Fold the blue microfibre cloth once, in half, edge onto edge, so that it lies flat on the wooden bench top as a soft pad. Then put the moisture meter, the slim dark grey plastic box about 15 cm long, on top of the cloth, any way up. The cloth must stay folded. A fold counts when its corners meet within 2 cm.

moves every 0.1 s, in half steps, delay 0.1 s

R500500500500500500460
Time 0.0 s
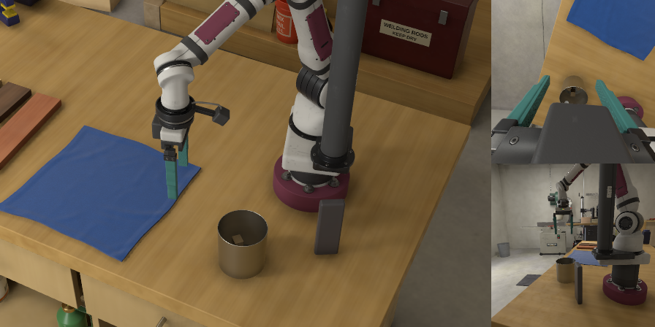C542 R474764535500600500516500599080

R489512501500502500460
R474532501500506500460
R459550502500510500500
R447564501500514500462
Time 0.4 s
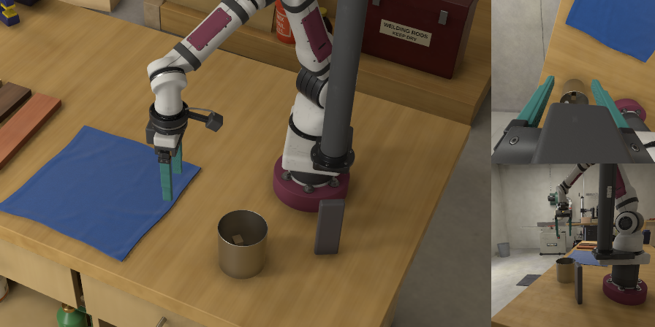C542 R470769536501600500519500598057

R441574502499516503500
R437578503499516503500
R437576503499516503500
R436576501499516503500
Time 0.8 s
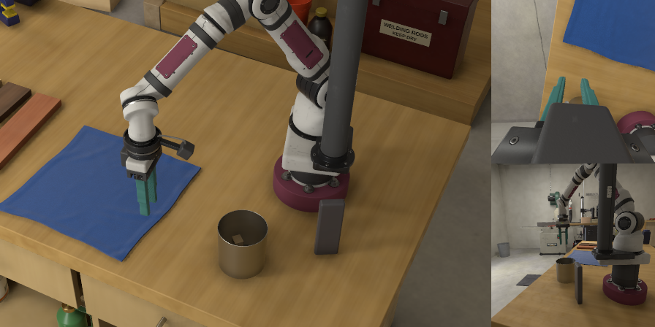C542 R457785536501600500530499595027

R436578501499516503500
R437576503499516503500
R444566503500514504500
R453556500500510504500
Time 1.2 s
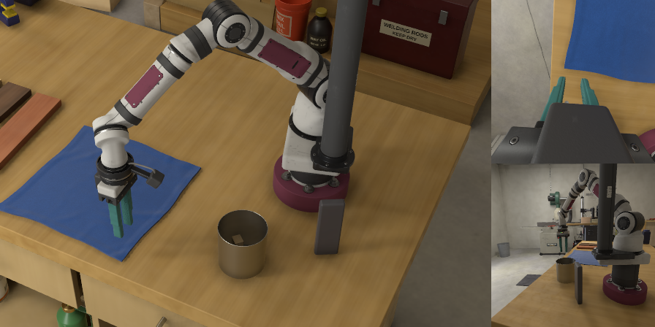C542 R444801537502600500541499591027

R470536501499506503500
R485514501
R496502500
hold
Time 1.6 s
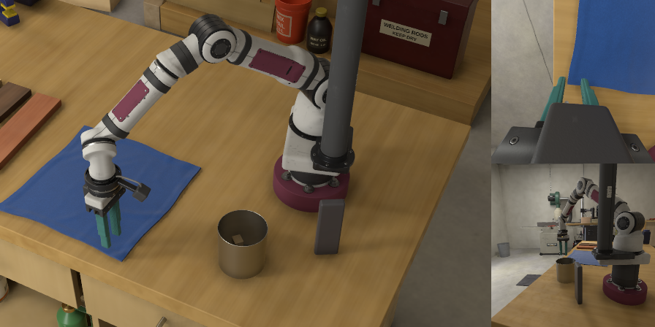C542 R439808537501600500545500589027

hold
R499510498
R497524499
R498534501
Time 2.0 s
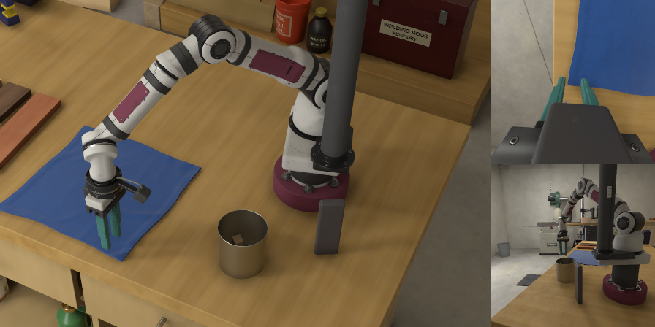C542 R439810537500600500545500589027

R498540501
R498538501
R498528501
R500516500
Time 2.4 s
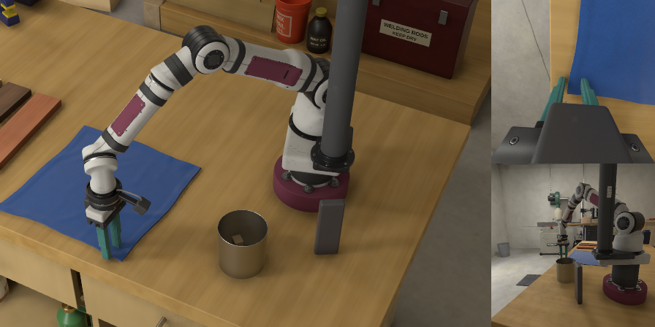C542 R438817537500600500545500589027

hold
hold
R500504500500500500473
hold
hold
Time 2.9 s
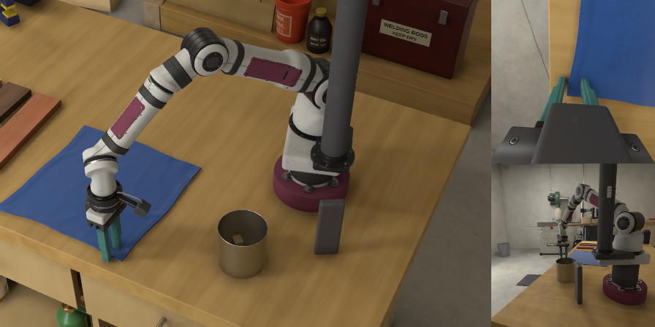C542 R438818537500600500545500589021

hold
hold
hold
R510482506
R520462515498500501500
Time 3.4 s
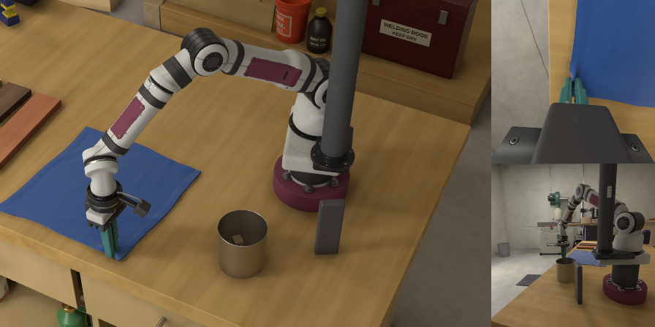C542 R438818537500600500545499589004

R528454531493500503500
R534456548486500507500
R536464561477500509500
R534470568474500510500
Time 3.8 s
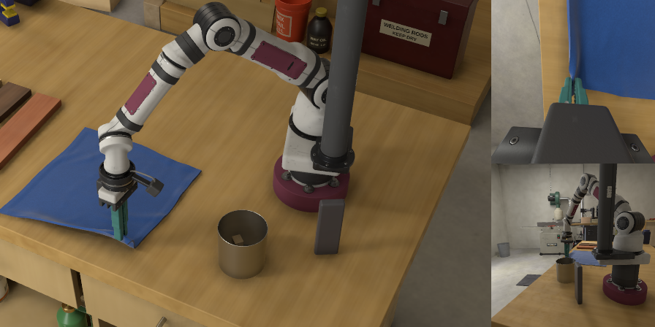C542 R445808545495600491544510589004

R535472570477500511500
R536474571482500509500
R537474573486500507500
R537472573489500505500
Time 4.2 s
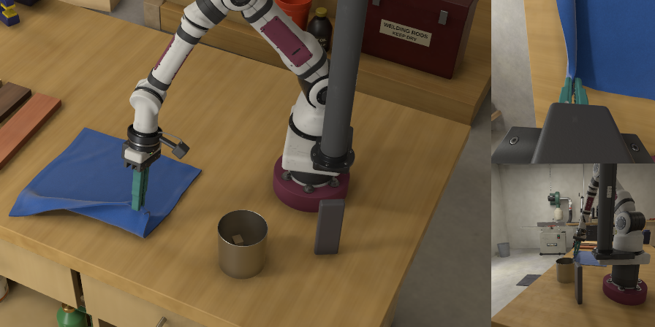C542 R451803558488596476543527586004

R538470570492500502500
R537468569496500500500
R533470560
R525476548
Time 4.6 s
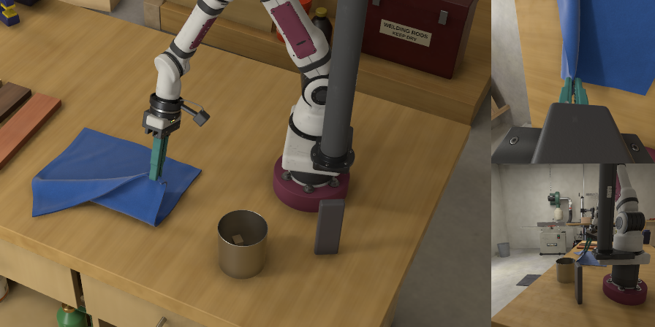C542 R460795575484594469542535584004

R515486526
hold
R500500500500500500500
hold
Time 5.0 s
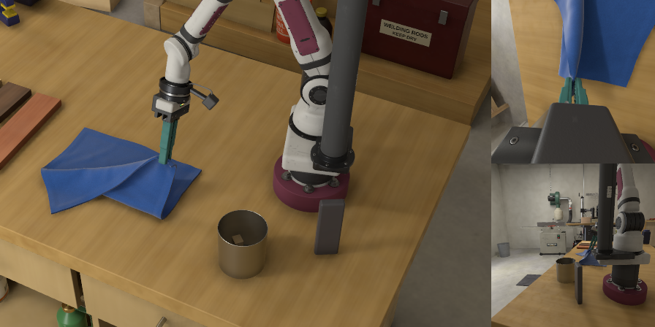C542 R463793580485594470542534584004

hold
hold
hold
hold
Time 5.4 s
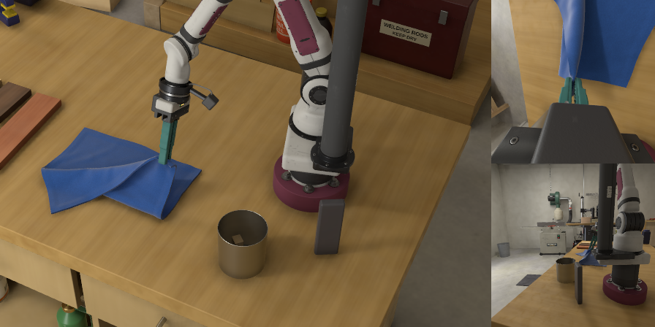C542 R463793580485594470542534584004

hold
R502500504
R511498519
R523500535
R528516544
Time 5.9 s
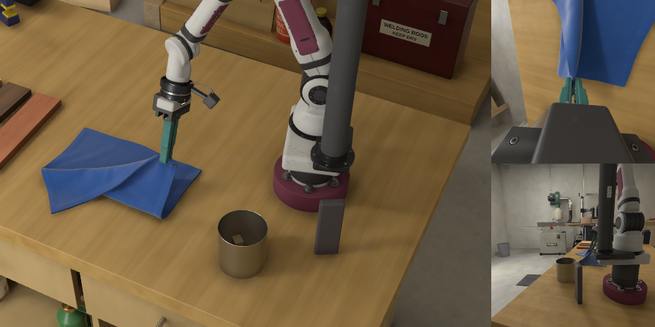C542 R465793583484594469542534584004

R530536548
R527550547
R525558543504500498500
R523564538509500496500
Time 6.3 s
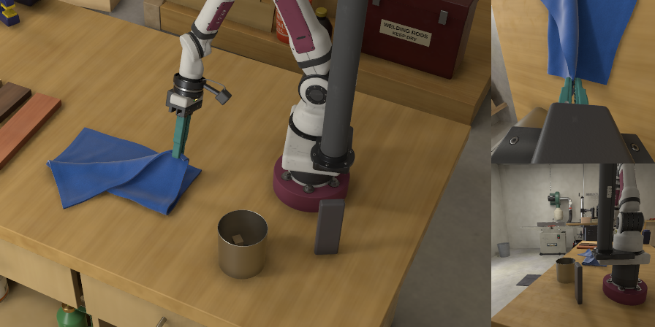C542 R471801593484594469542535584004

R522566532513500494500
R517554525511500495500
R511540519510500498500
R507522510
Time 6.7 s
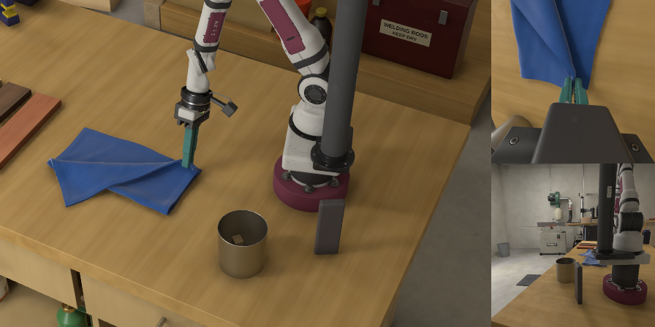C542 R475814599488596475543528586004

hold
hold
hold
R500500500500500500523
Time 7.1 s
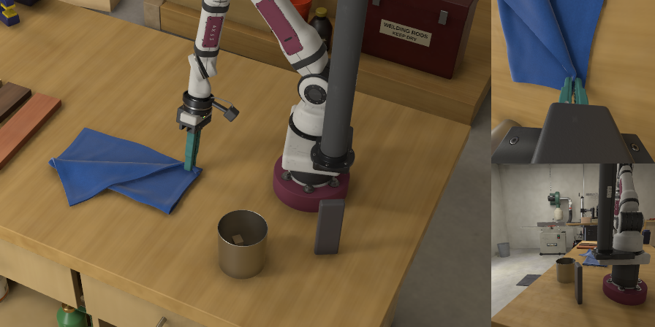C542 R475815600488597477543526586004

hold
hold
hold
hold
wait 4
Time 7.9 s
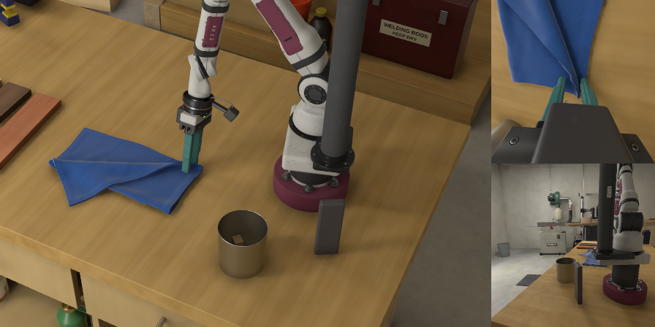C542 R475815600488597477543526586027

hold
R499498498
R496478497500498500500
R492452497500496500500
R470450488504486500500
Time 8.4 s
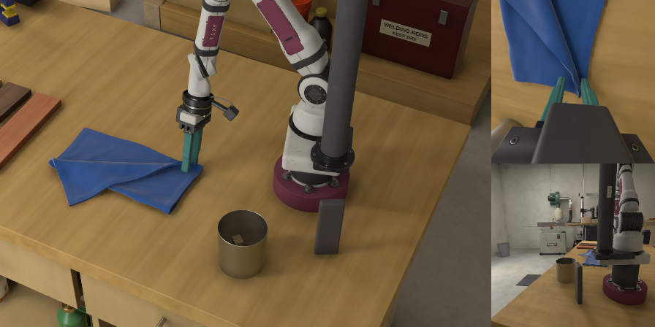C542 R475813600488597477543526587027

R441462475510474502500
R426476466512468503500
R424484465512466501500
R421490465512464501500
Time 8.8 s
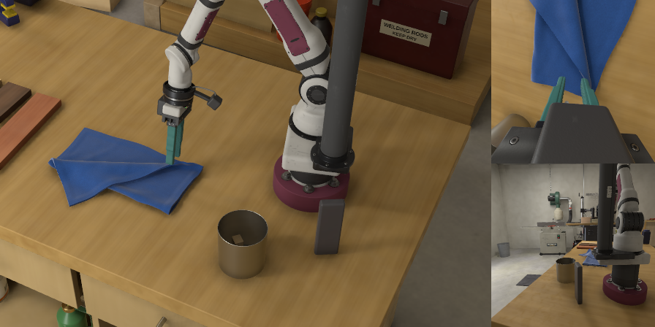C542 R462805594491598483525519595027

R421494465510464502500
R421498465510464502500
R422502466510464502500
R421506465510464502500
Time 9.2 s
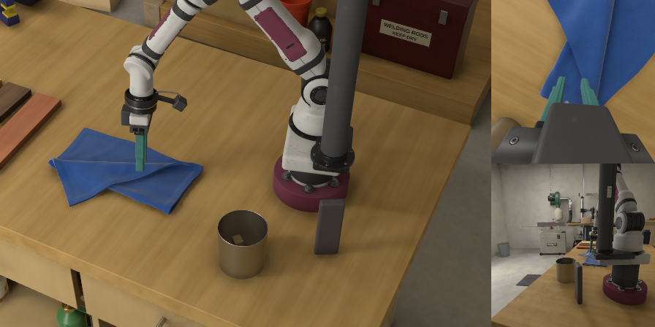C542 R445804587496599490498510599027

R421508465509464500500
R421510465509464500500
R424514465509464500500
R433516470506468499500
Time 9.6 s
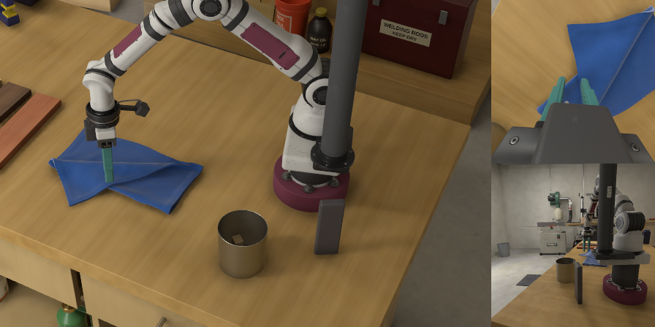C542 R430805581499600496475504597027

R446514475504476500500
R466508485503484501500
R488504493
R496502497
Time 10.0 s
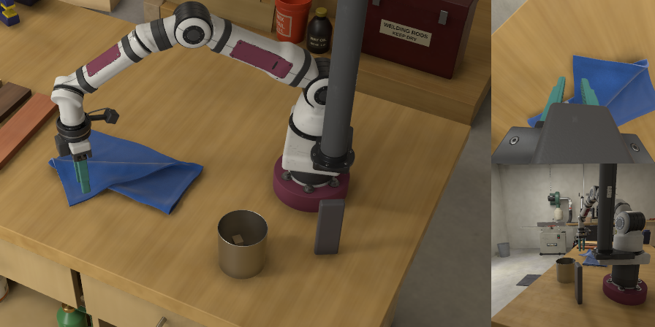C542 R419807576501600501457500590027

hold
hold
R496512502
R494526505
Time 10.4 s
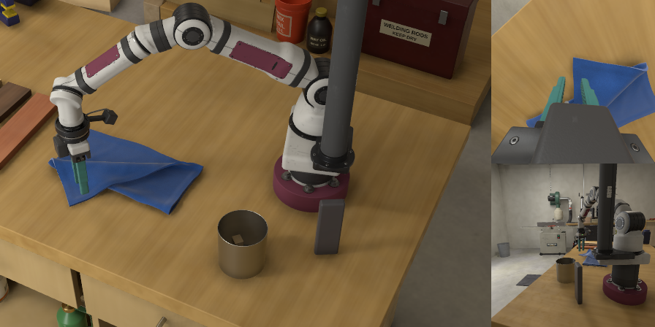C542 R418809575500600500457500590027

R494538505
R495542504
R497534504
R499526503
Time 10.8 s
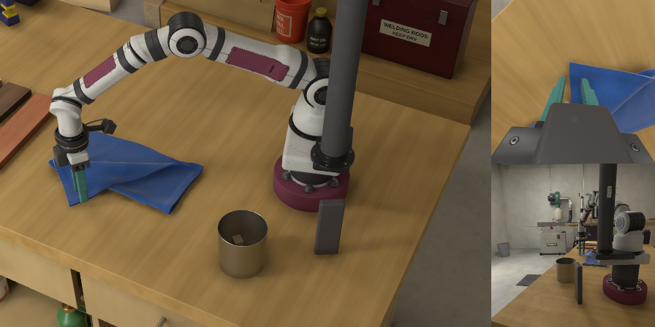C542 R417816576501600500457500590027

R500514500
hold
hold
R500504500500500500473
hold
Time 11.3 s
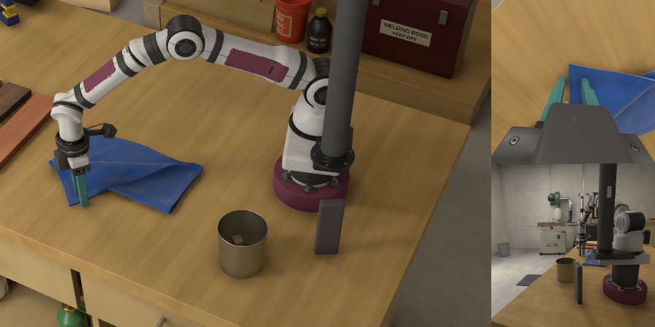C542 R417818577500600500457500590027

hold
hold
hold
hold
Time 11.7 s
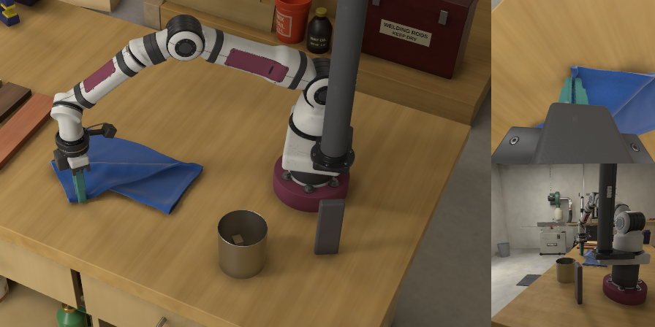C542 R417818577500600501457499590004

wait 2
R502486510497508499500
R503466521496514500500
R500452533495520503500
R501448544492526502500
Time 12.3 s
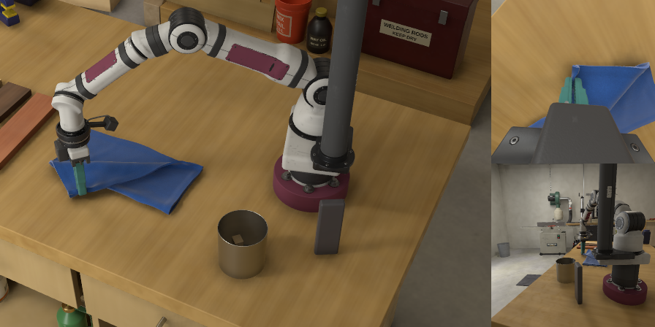C542 R417812581498600498465502594004

R500454551492530502500
R497464555492532502500
R498474556491534500500
R500478555491534500500
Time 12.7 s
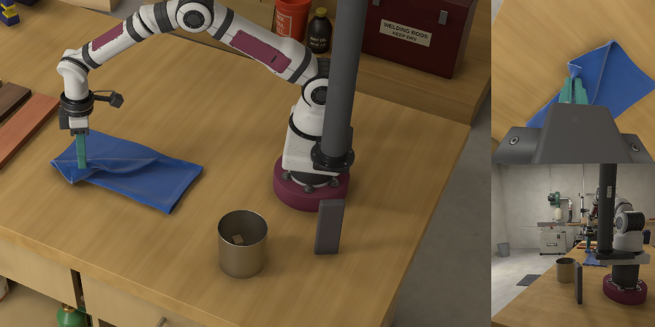C542 R417804591496600492485507599004

R502486555491532500500
R503492556488532499500
R503496556488532499500
R503498554491532500500
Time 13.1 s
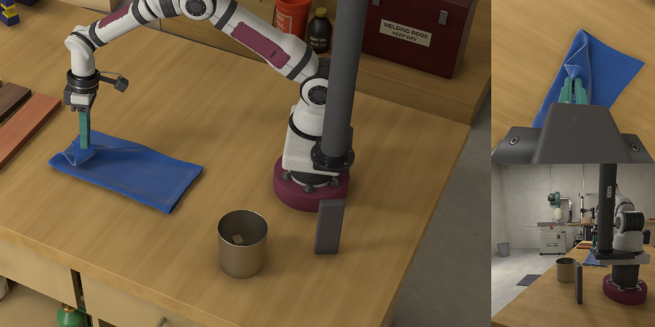C542 R417801603494599485510516598004

R502498546493528499500
R502496537495522498500
R501498521497512499500
hold
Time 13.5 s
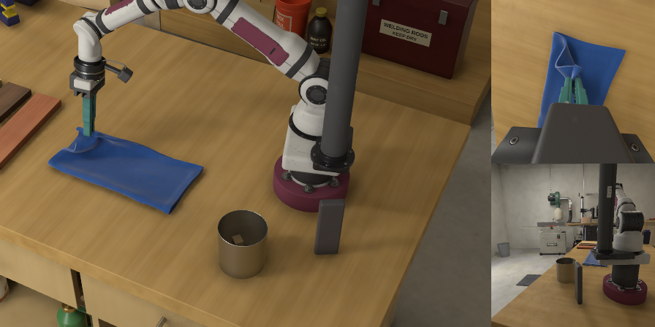C542 R418801613491598481528521594004

hold
hold
R498510514497506499500
R495520531496512500500
R489528543493518499500
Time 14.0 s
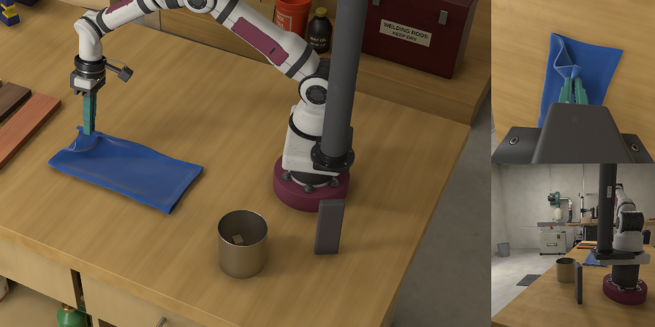C542 R418801614491598480530521593004

R488534550493520499500
R487542548496514500500
R488546541498508501500
R489540532
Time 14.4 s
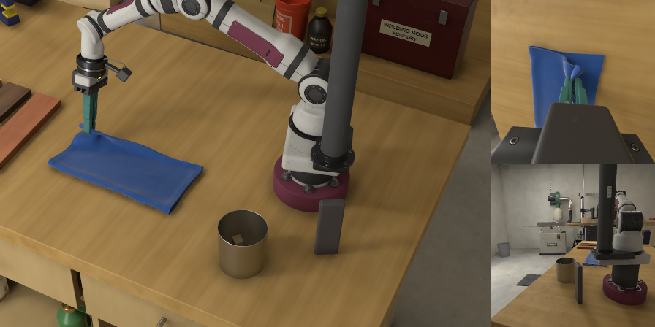C542 R416809624490597476541526588004

R491528522
R494514512
R499504503
hold
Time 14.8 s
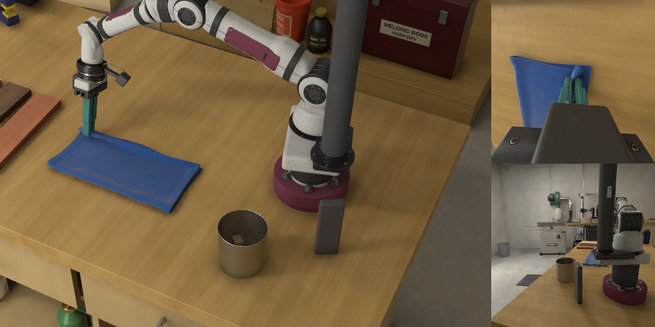C542 R414815629489597477542526587004

R500500500
R500500500500500500540
R500500500500500500540
R500500500500500500540
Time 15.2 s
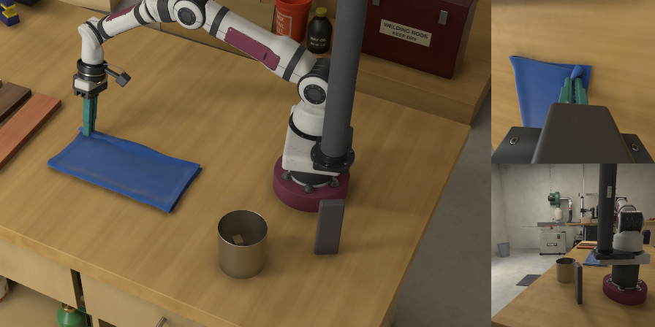C542 R414815629489597477542526587014

R500500500500500500540
R500500500500500500540
R500500500500500500530
hold
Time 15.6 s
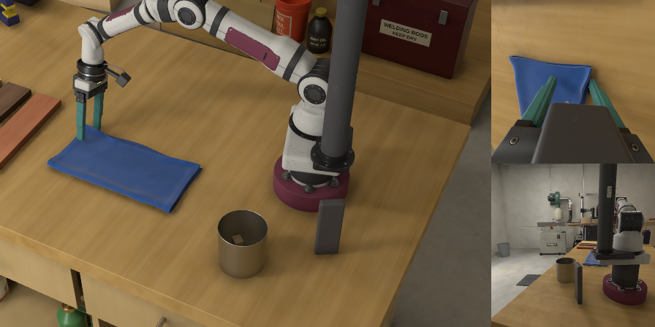C542 R414815629489597477542526587064

hold
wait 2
R500496500
R500472500
R506448495502502499500
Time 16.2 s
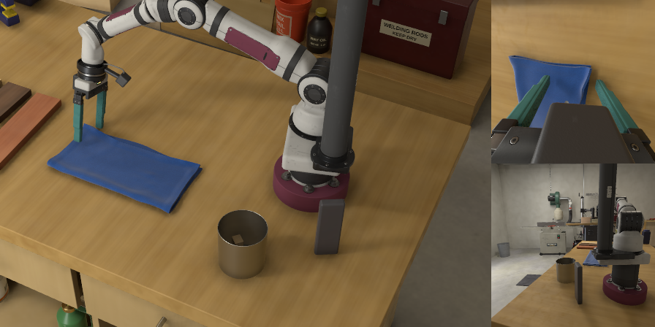C542 R414815629489597477542526587080

R531446476508508498500
R557454457515514495500
R574464445520518495500
R581472442520520495500
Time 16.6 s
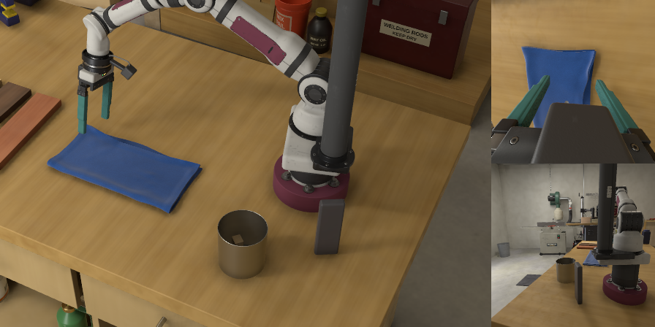C542 R420804624488598484547520586080

R582478439520520495500
R582480439522520494500
R583482438522520494500
R583482438521520497500
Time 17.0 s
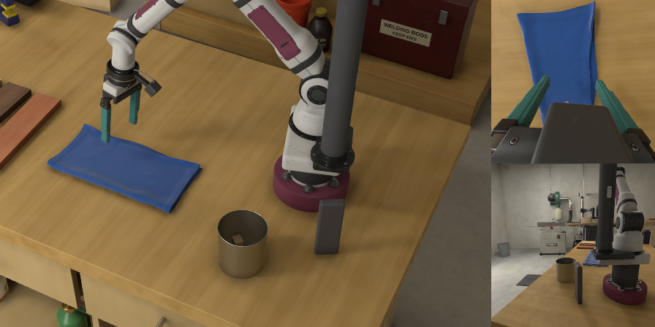C542 R437799611489599502560506580080

R583482438521520497500
R583482441521520499500
R582484439520520499500
R581484437520520499500
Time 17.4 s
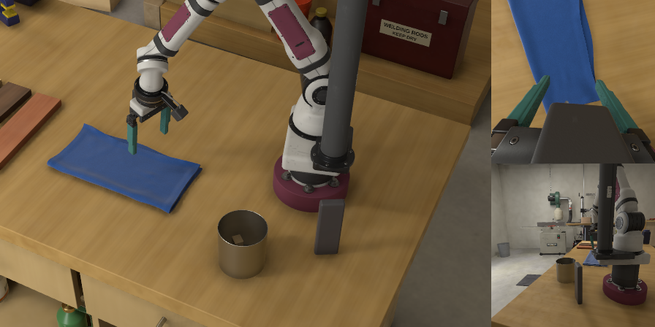C542 R455795598490598520572493570080

R580484435522522500500
R576484431523522502500
R569484425522520505500
R562486422522520505500
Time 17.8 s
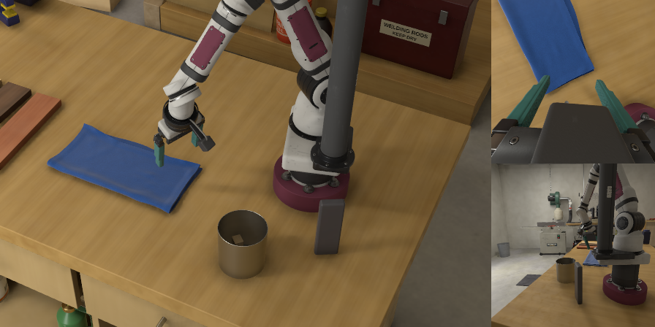C542 R472791583492592538582484556080

R553488417522520505500
R549488412520520506500
R554490414519518507500
R561492418519516507500
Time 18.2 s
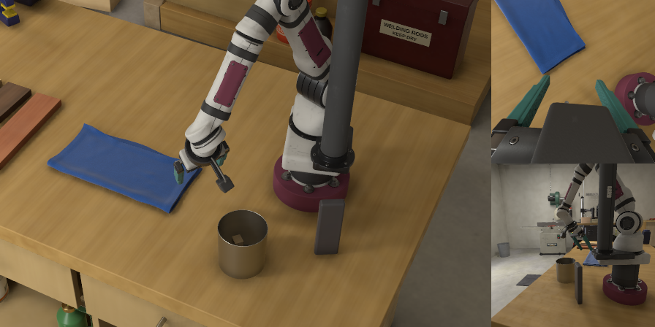C542 R484787565493584554590481540080

R567492422519516507500
R573492425516514506500
R578492432517514507500
R583492438518514509500
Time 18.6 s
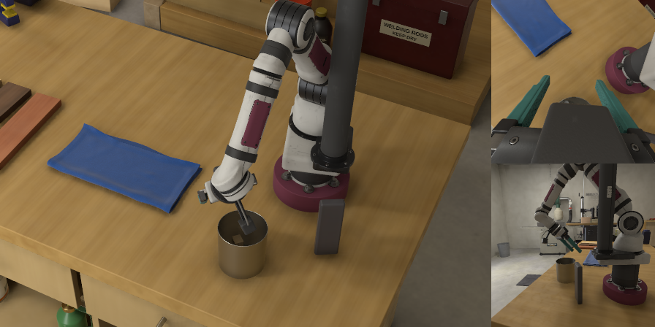C542 R498785548495574567594482528080

R575494453514512507500
R544498477508508503500
hold
R504502498
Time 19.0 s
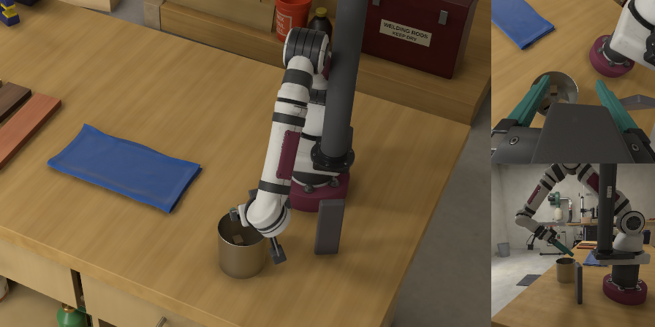C542 R512784538496567574597486519080

hold
hold
R503498501498498490468
R507494501493496481500
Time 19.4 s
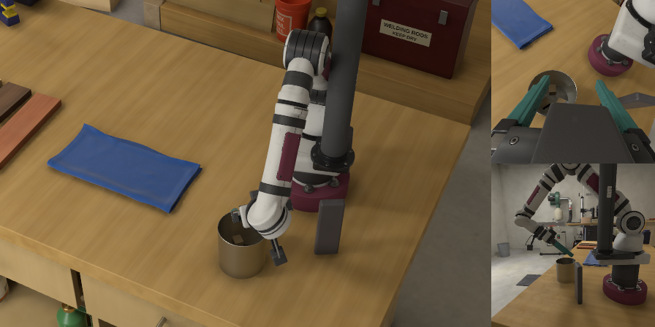C542 R512784538496567574597485518080

R512492501490494474500
R512492501488492470500
R513492500487490468500
R513492500486490467500
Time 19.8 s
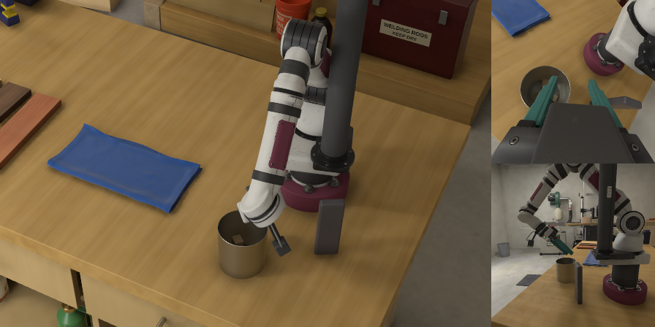C542 R514782538506572570592469524048

R514494502486492467500
R514494502485492469500
R513494500484490470500
R513492500484490470500
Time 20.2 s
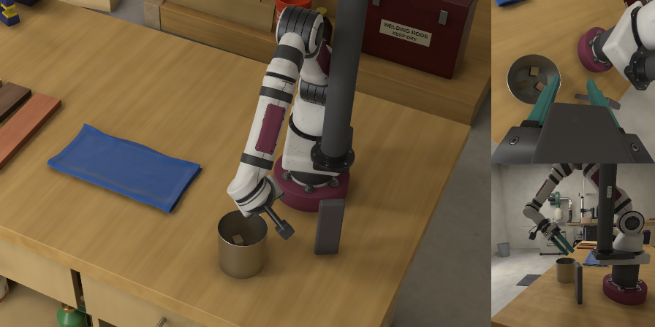C542 R517781538519576562580452535048

R513494500485490469500
R513494500483490468500
R516494501481490469500
R514496502482490471500
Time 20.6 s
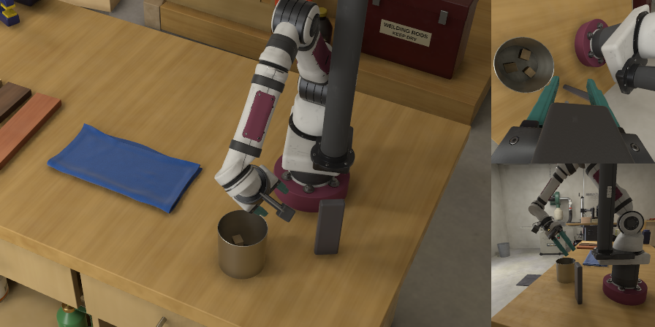C542 R520779538532578554564440548048

R513496500482490471500
R513496500482492471500
R513496500480492472500
R515498499478490473500
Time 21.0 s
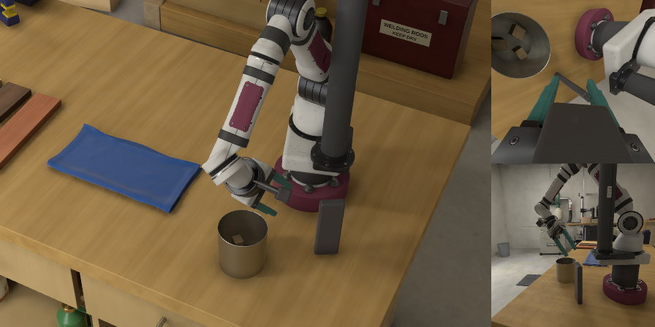C542 R523779539545577545546436561048

R515498499478490473500
R513498500478492473500
R512498501476492474500
R512500501477492475500
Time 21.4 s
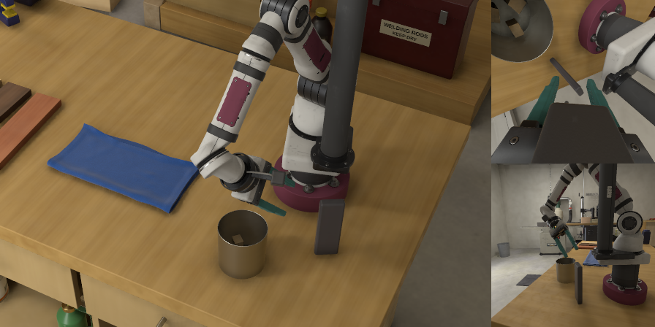C542 R526778538558573536529440575048

R513500500477492475500
R513500500475492474500
R513500500473492475500
R513500500474492477500
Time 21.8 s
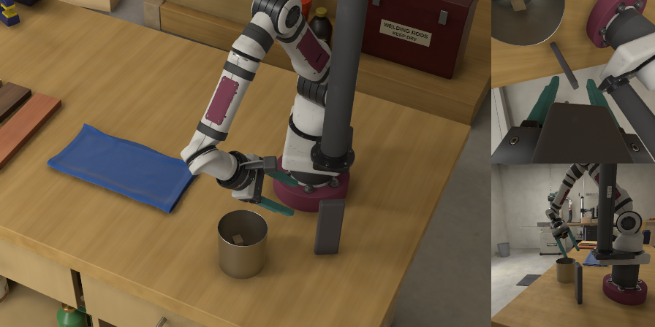C542 R529778539570567527513452587048

R513500500475492476500
R514502502474494477500
R512504501472494478500
R512502501472494478500
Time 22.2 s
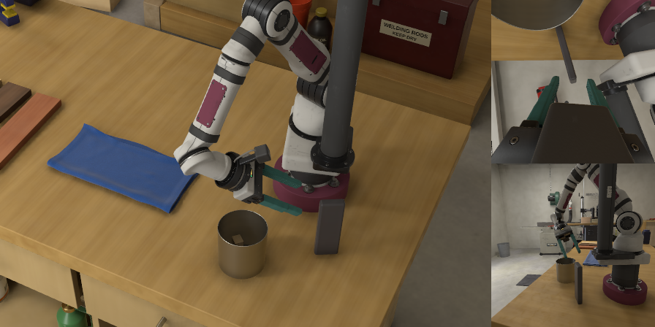C542 R532778539580558518501469595048

R512502501474494477500
R512504501474496479500
R509504500476498483500
R507502501481498487500
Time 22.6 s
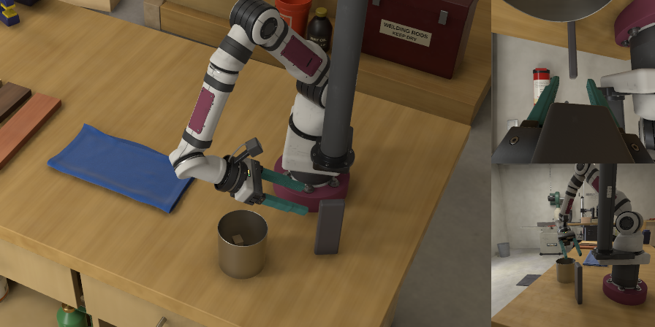C542 R535779539588547510494490599048

R504500500490498494500
hold
R500500500500500500500
hold
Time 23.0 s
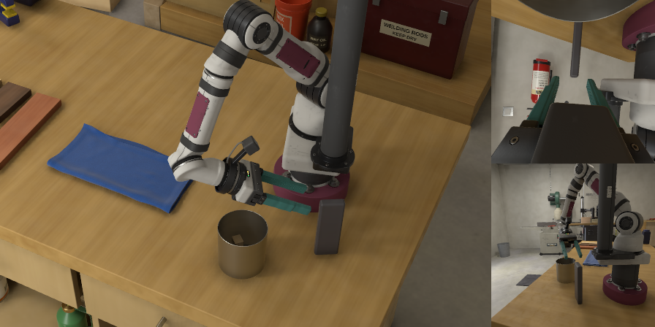C542 R536779539590542507492500600048

R503502501
R520512504
R537522507
R547530506500502500500
R552534506
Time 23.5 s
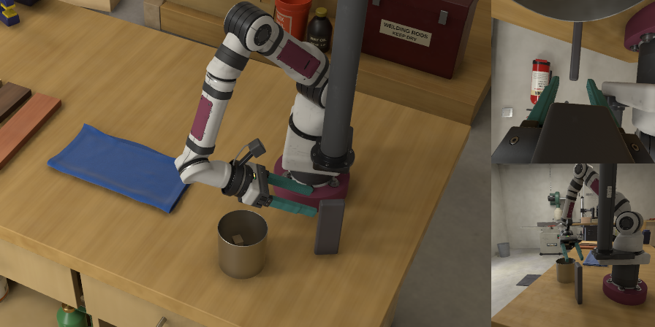C542 R540782540591542507492500600048

R546532504
R535526503
R519516502
R507506501
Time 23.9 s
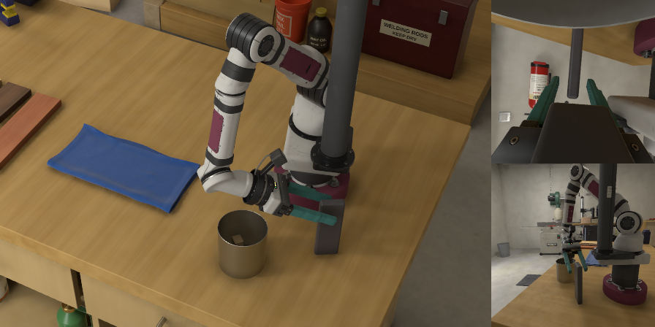C542 R550789541591542507493500600048

hold
hold
R500500500500500500460
R500500500500500500460
R500500500500500500460
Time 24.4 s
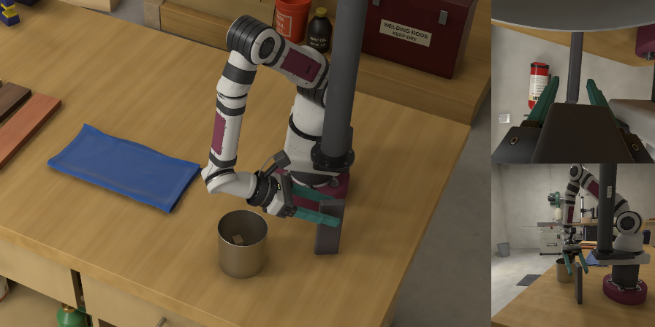C542 R551789541591542506493500600048

R500500500500500500460
hold
hold
hold
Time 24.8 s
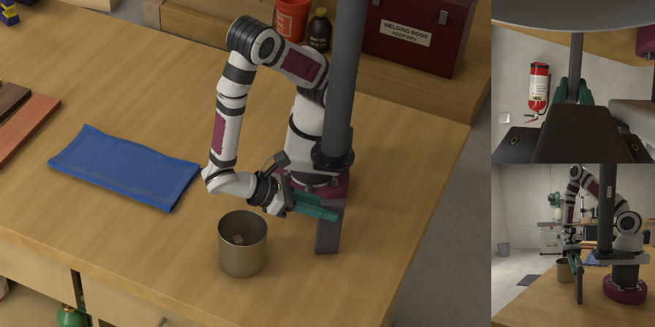C542 R551789541591542506493500600018

hold
R500474500
R500448500
R500422500
R497404499
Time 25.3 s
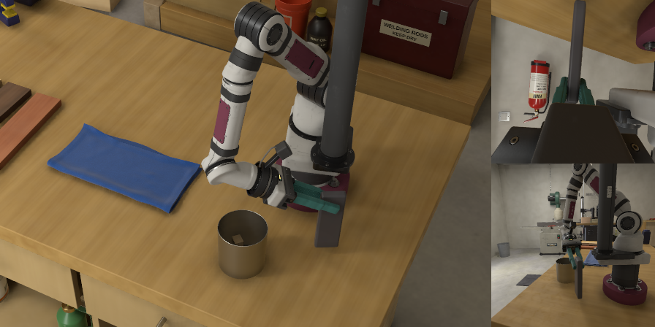C542 R551782541590543506493500600018

R487402500499502503500
R470412501500506509500
R451440504500510518500
R433468508501514526500
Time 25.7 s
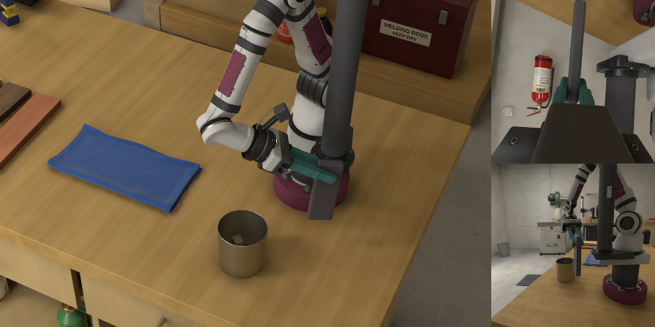C542 R544761541586551501498500600018

R424484512501516530500
R420492518502516532500
R419496525504516531500
R422498533505516533500
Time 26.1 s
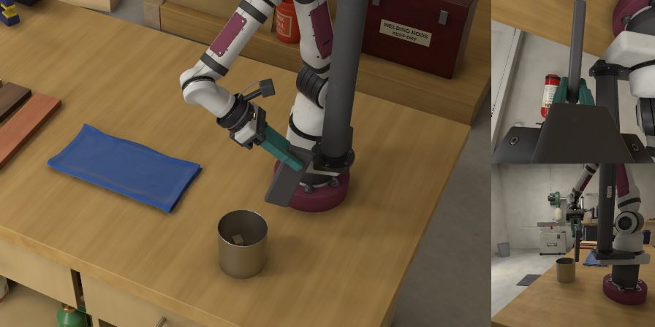C542 R529759544573568493509500600018

R426502540506516535500
R428506545507518532500
R432510548508518531500
R437512550509516533500
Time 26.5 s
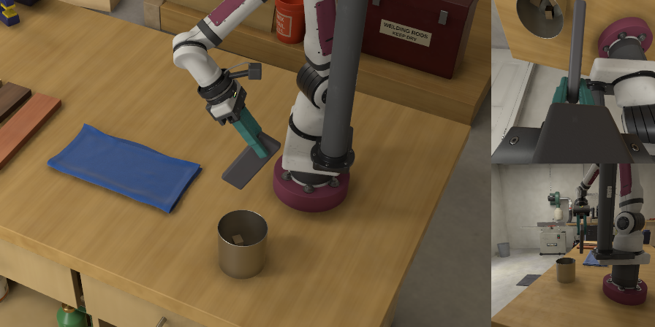C542 R514760553554583487523500597018

R442514550512516534500
R443518547512516534500
R441522544511516532500
R438524543513518532500
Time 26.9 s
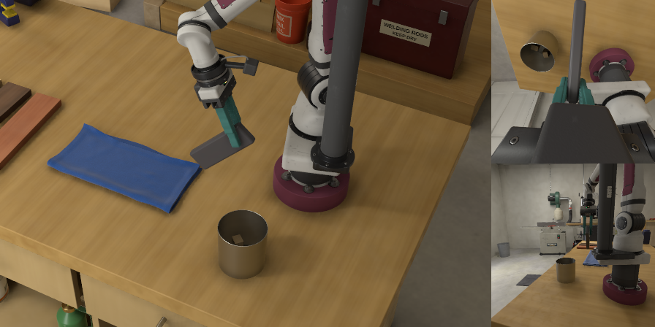C542 R499764565528595489536500593018

R435526540515518532500
R433528536515516532500
R430532534515516532500
R430536534517518532500
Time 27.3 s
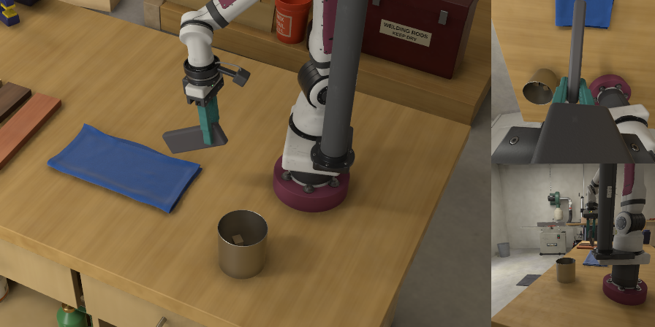C542 R485771573505600498548499588018

R429540536519518531500
R428542534519518531500
R430544534518516529500
R430546534518516529500
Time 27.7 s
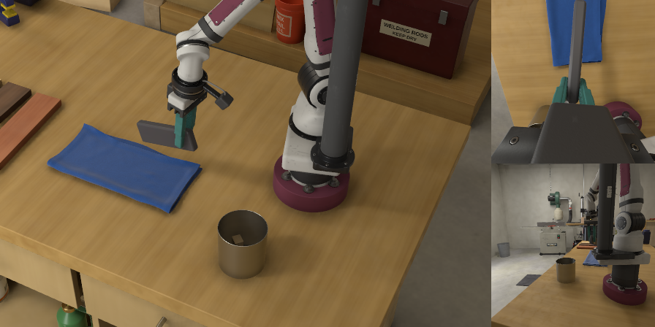C542 R472779580488599510558499581018

R428552534521518530500
R427558533519518526500
R428562530514516520500
R431566531508516512500
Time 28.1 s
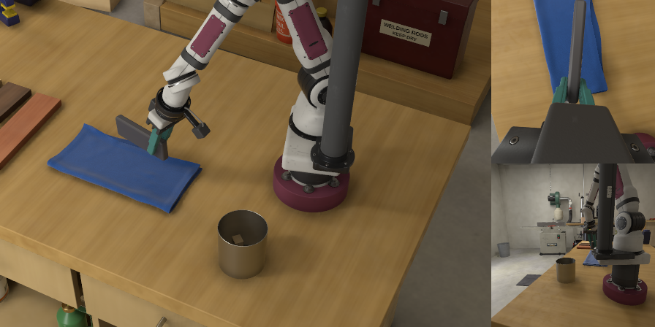C542 R456791588474593527569499573018

R444574527505514506500
R460578519502510504500
R477568509
R492550502
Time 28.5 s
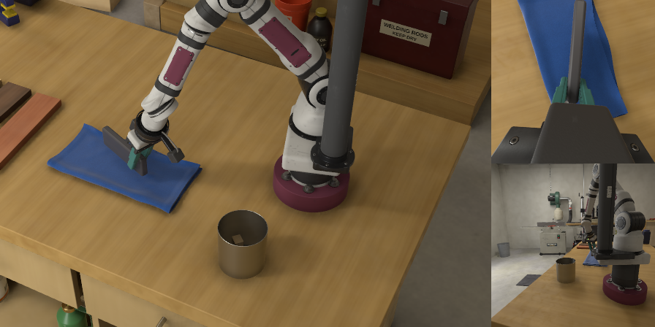C542 R446808593474591532575499566018

R499526498
hold
hold
hold
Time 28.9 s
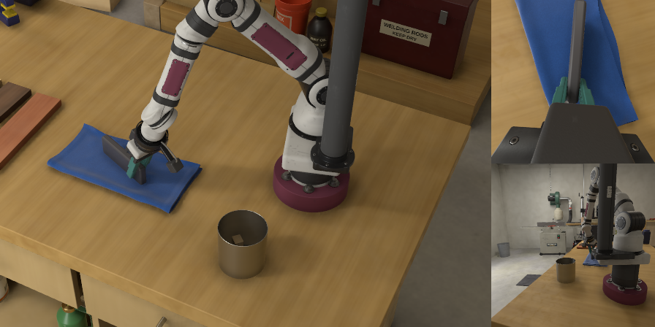C542 R445812593473591532575500566018

R500500500500500500529
hold
hold
hold
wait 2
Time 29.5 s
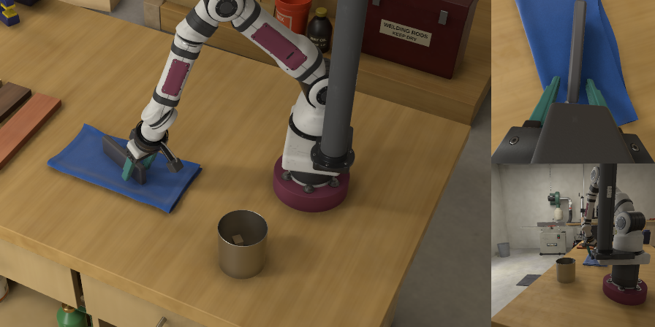C542 R445812593473591532575500566047

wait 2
R500498500
R502482499
R505462496
R507440492
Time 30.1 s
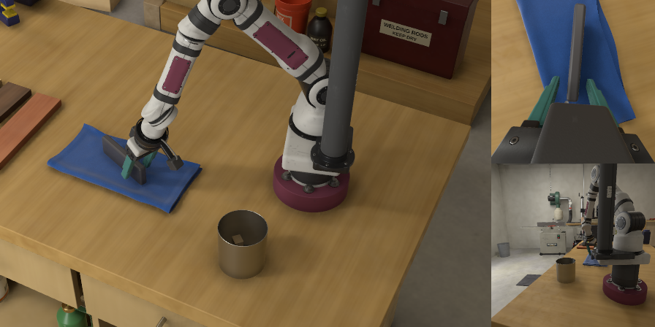C542 R446808592472591531575500566047

R508426489
R510418489
R510420489
R508432489
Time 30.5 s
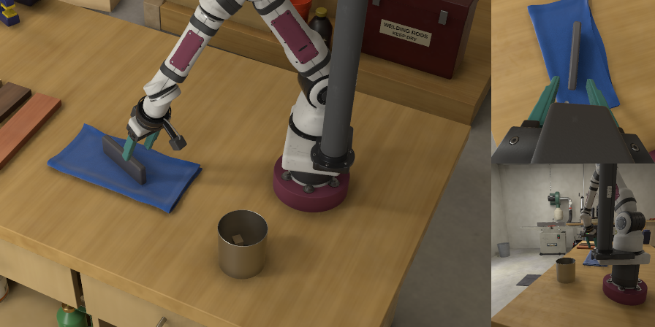C542 R448793590472591531575500566047

R506446493
R503470496
hold
hold
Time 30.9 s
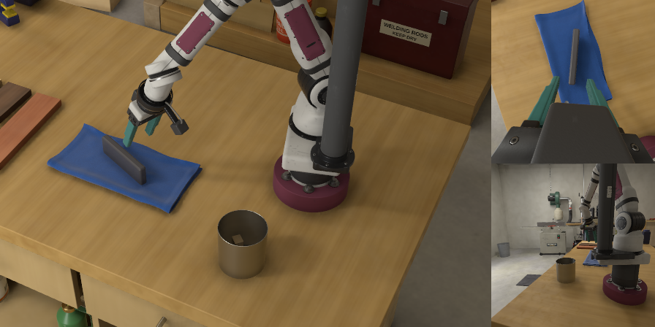C542 R449784589473591531575500566047

R500500500
hold
hold
hold
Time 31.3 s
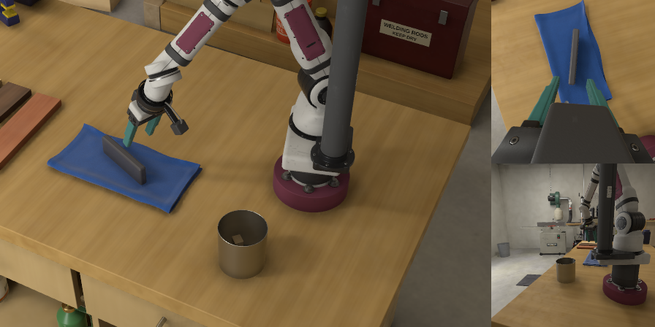C542 R449784589473591532575500566047

hold
hold
hold
hold
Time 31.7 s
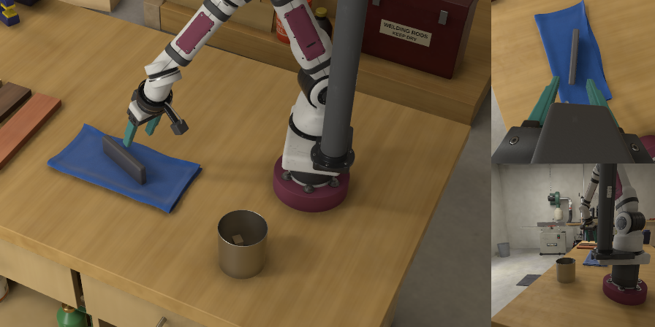C542 R449784589473591532575500566047

done
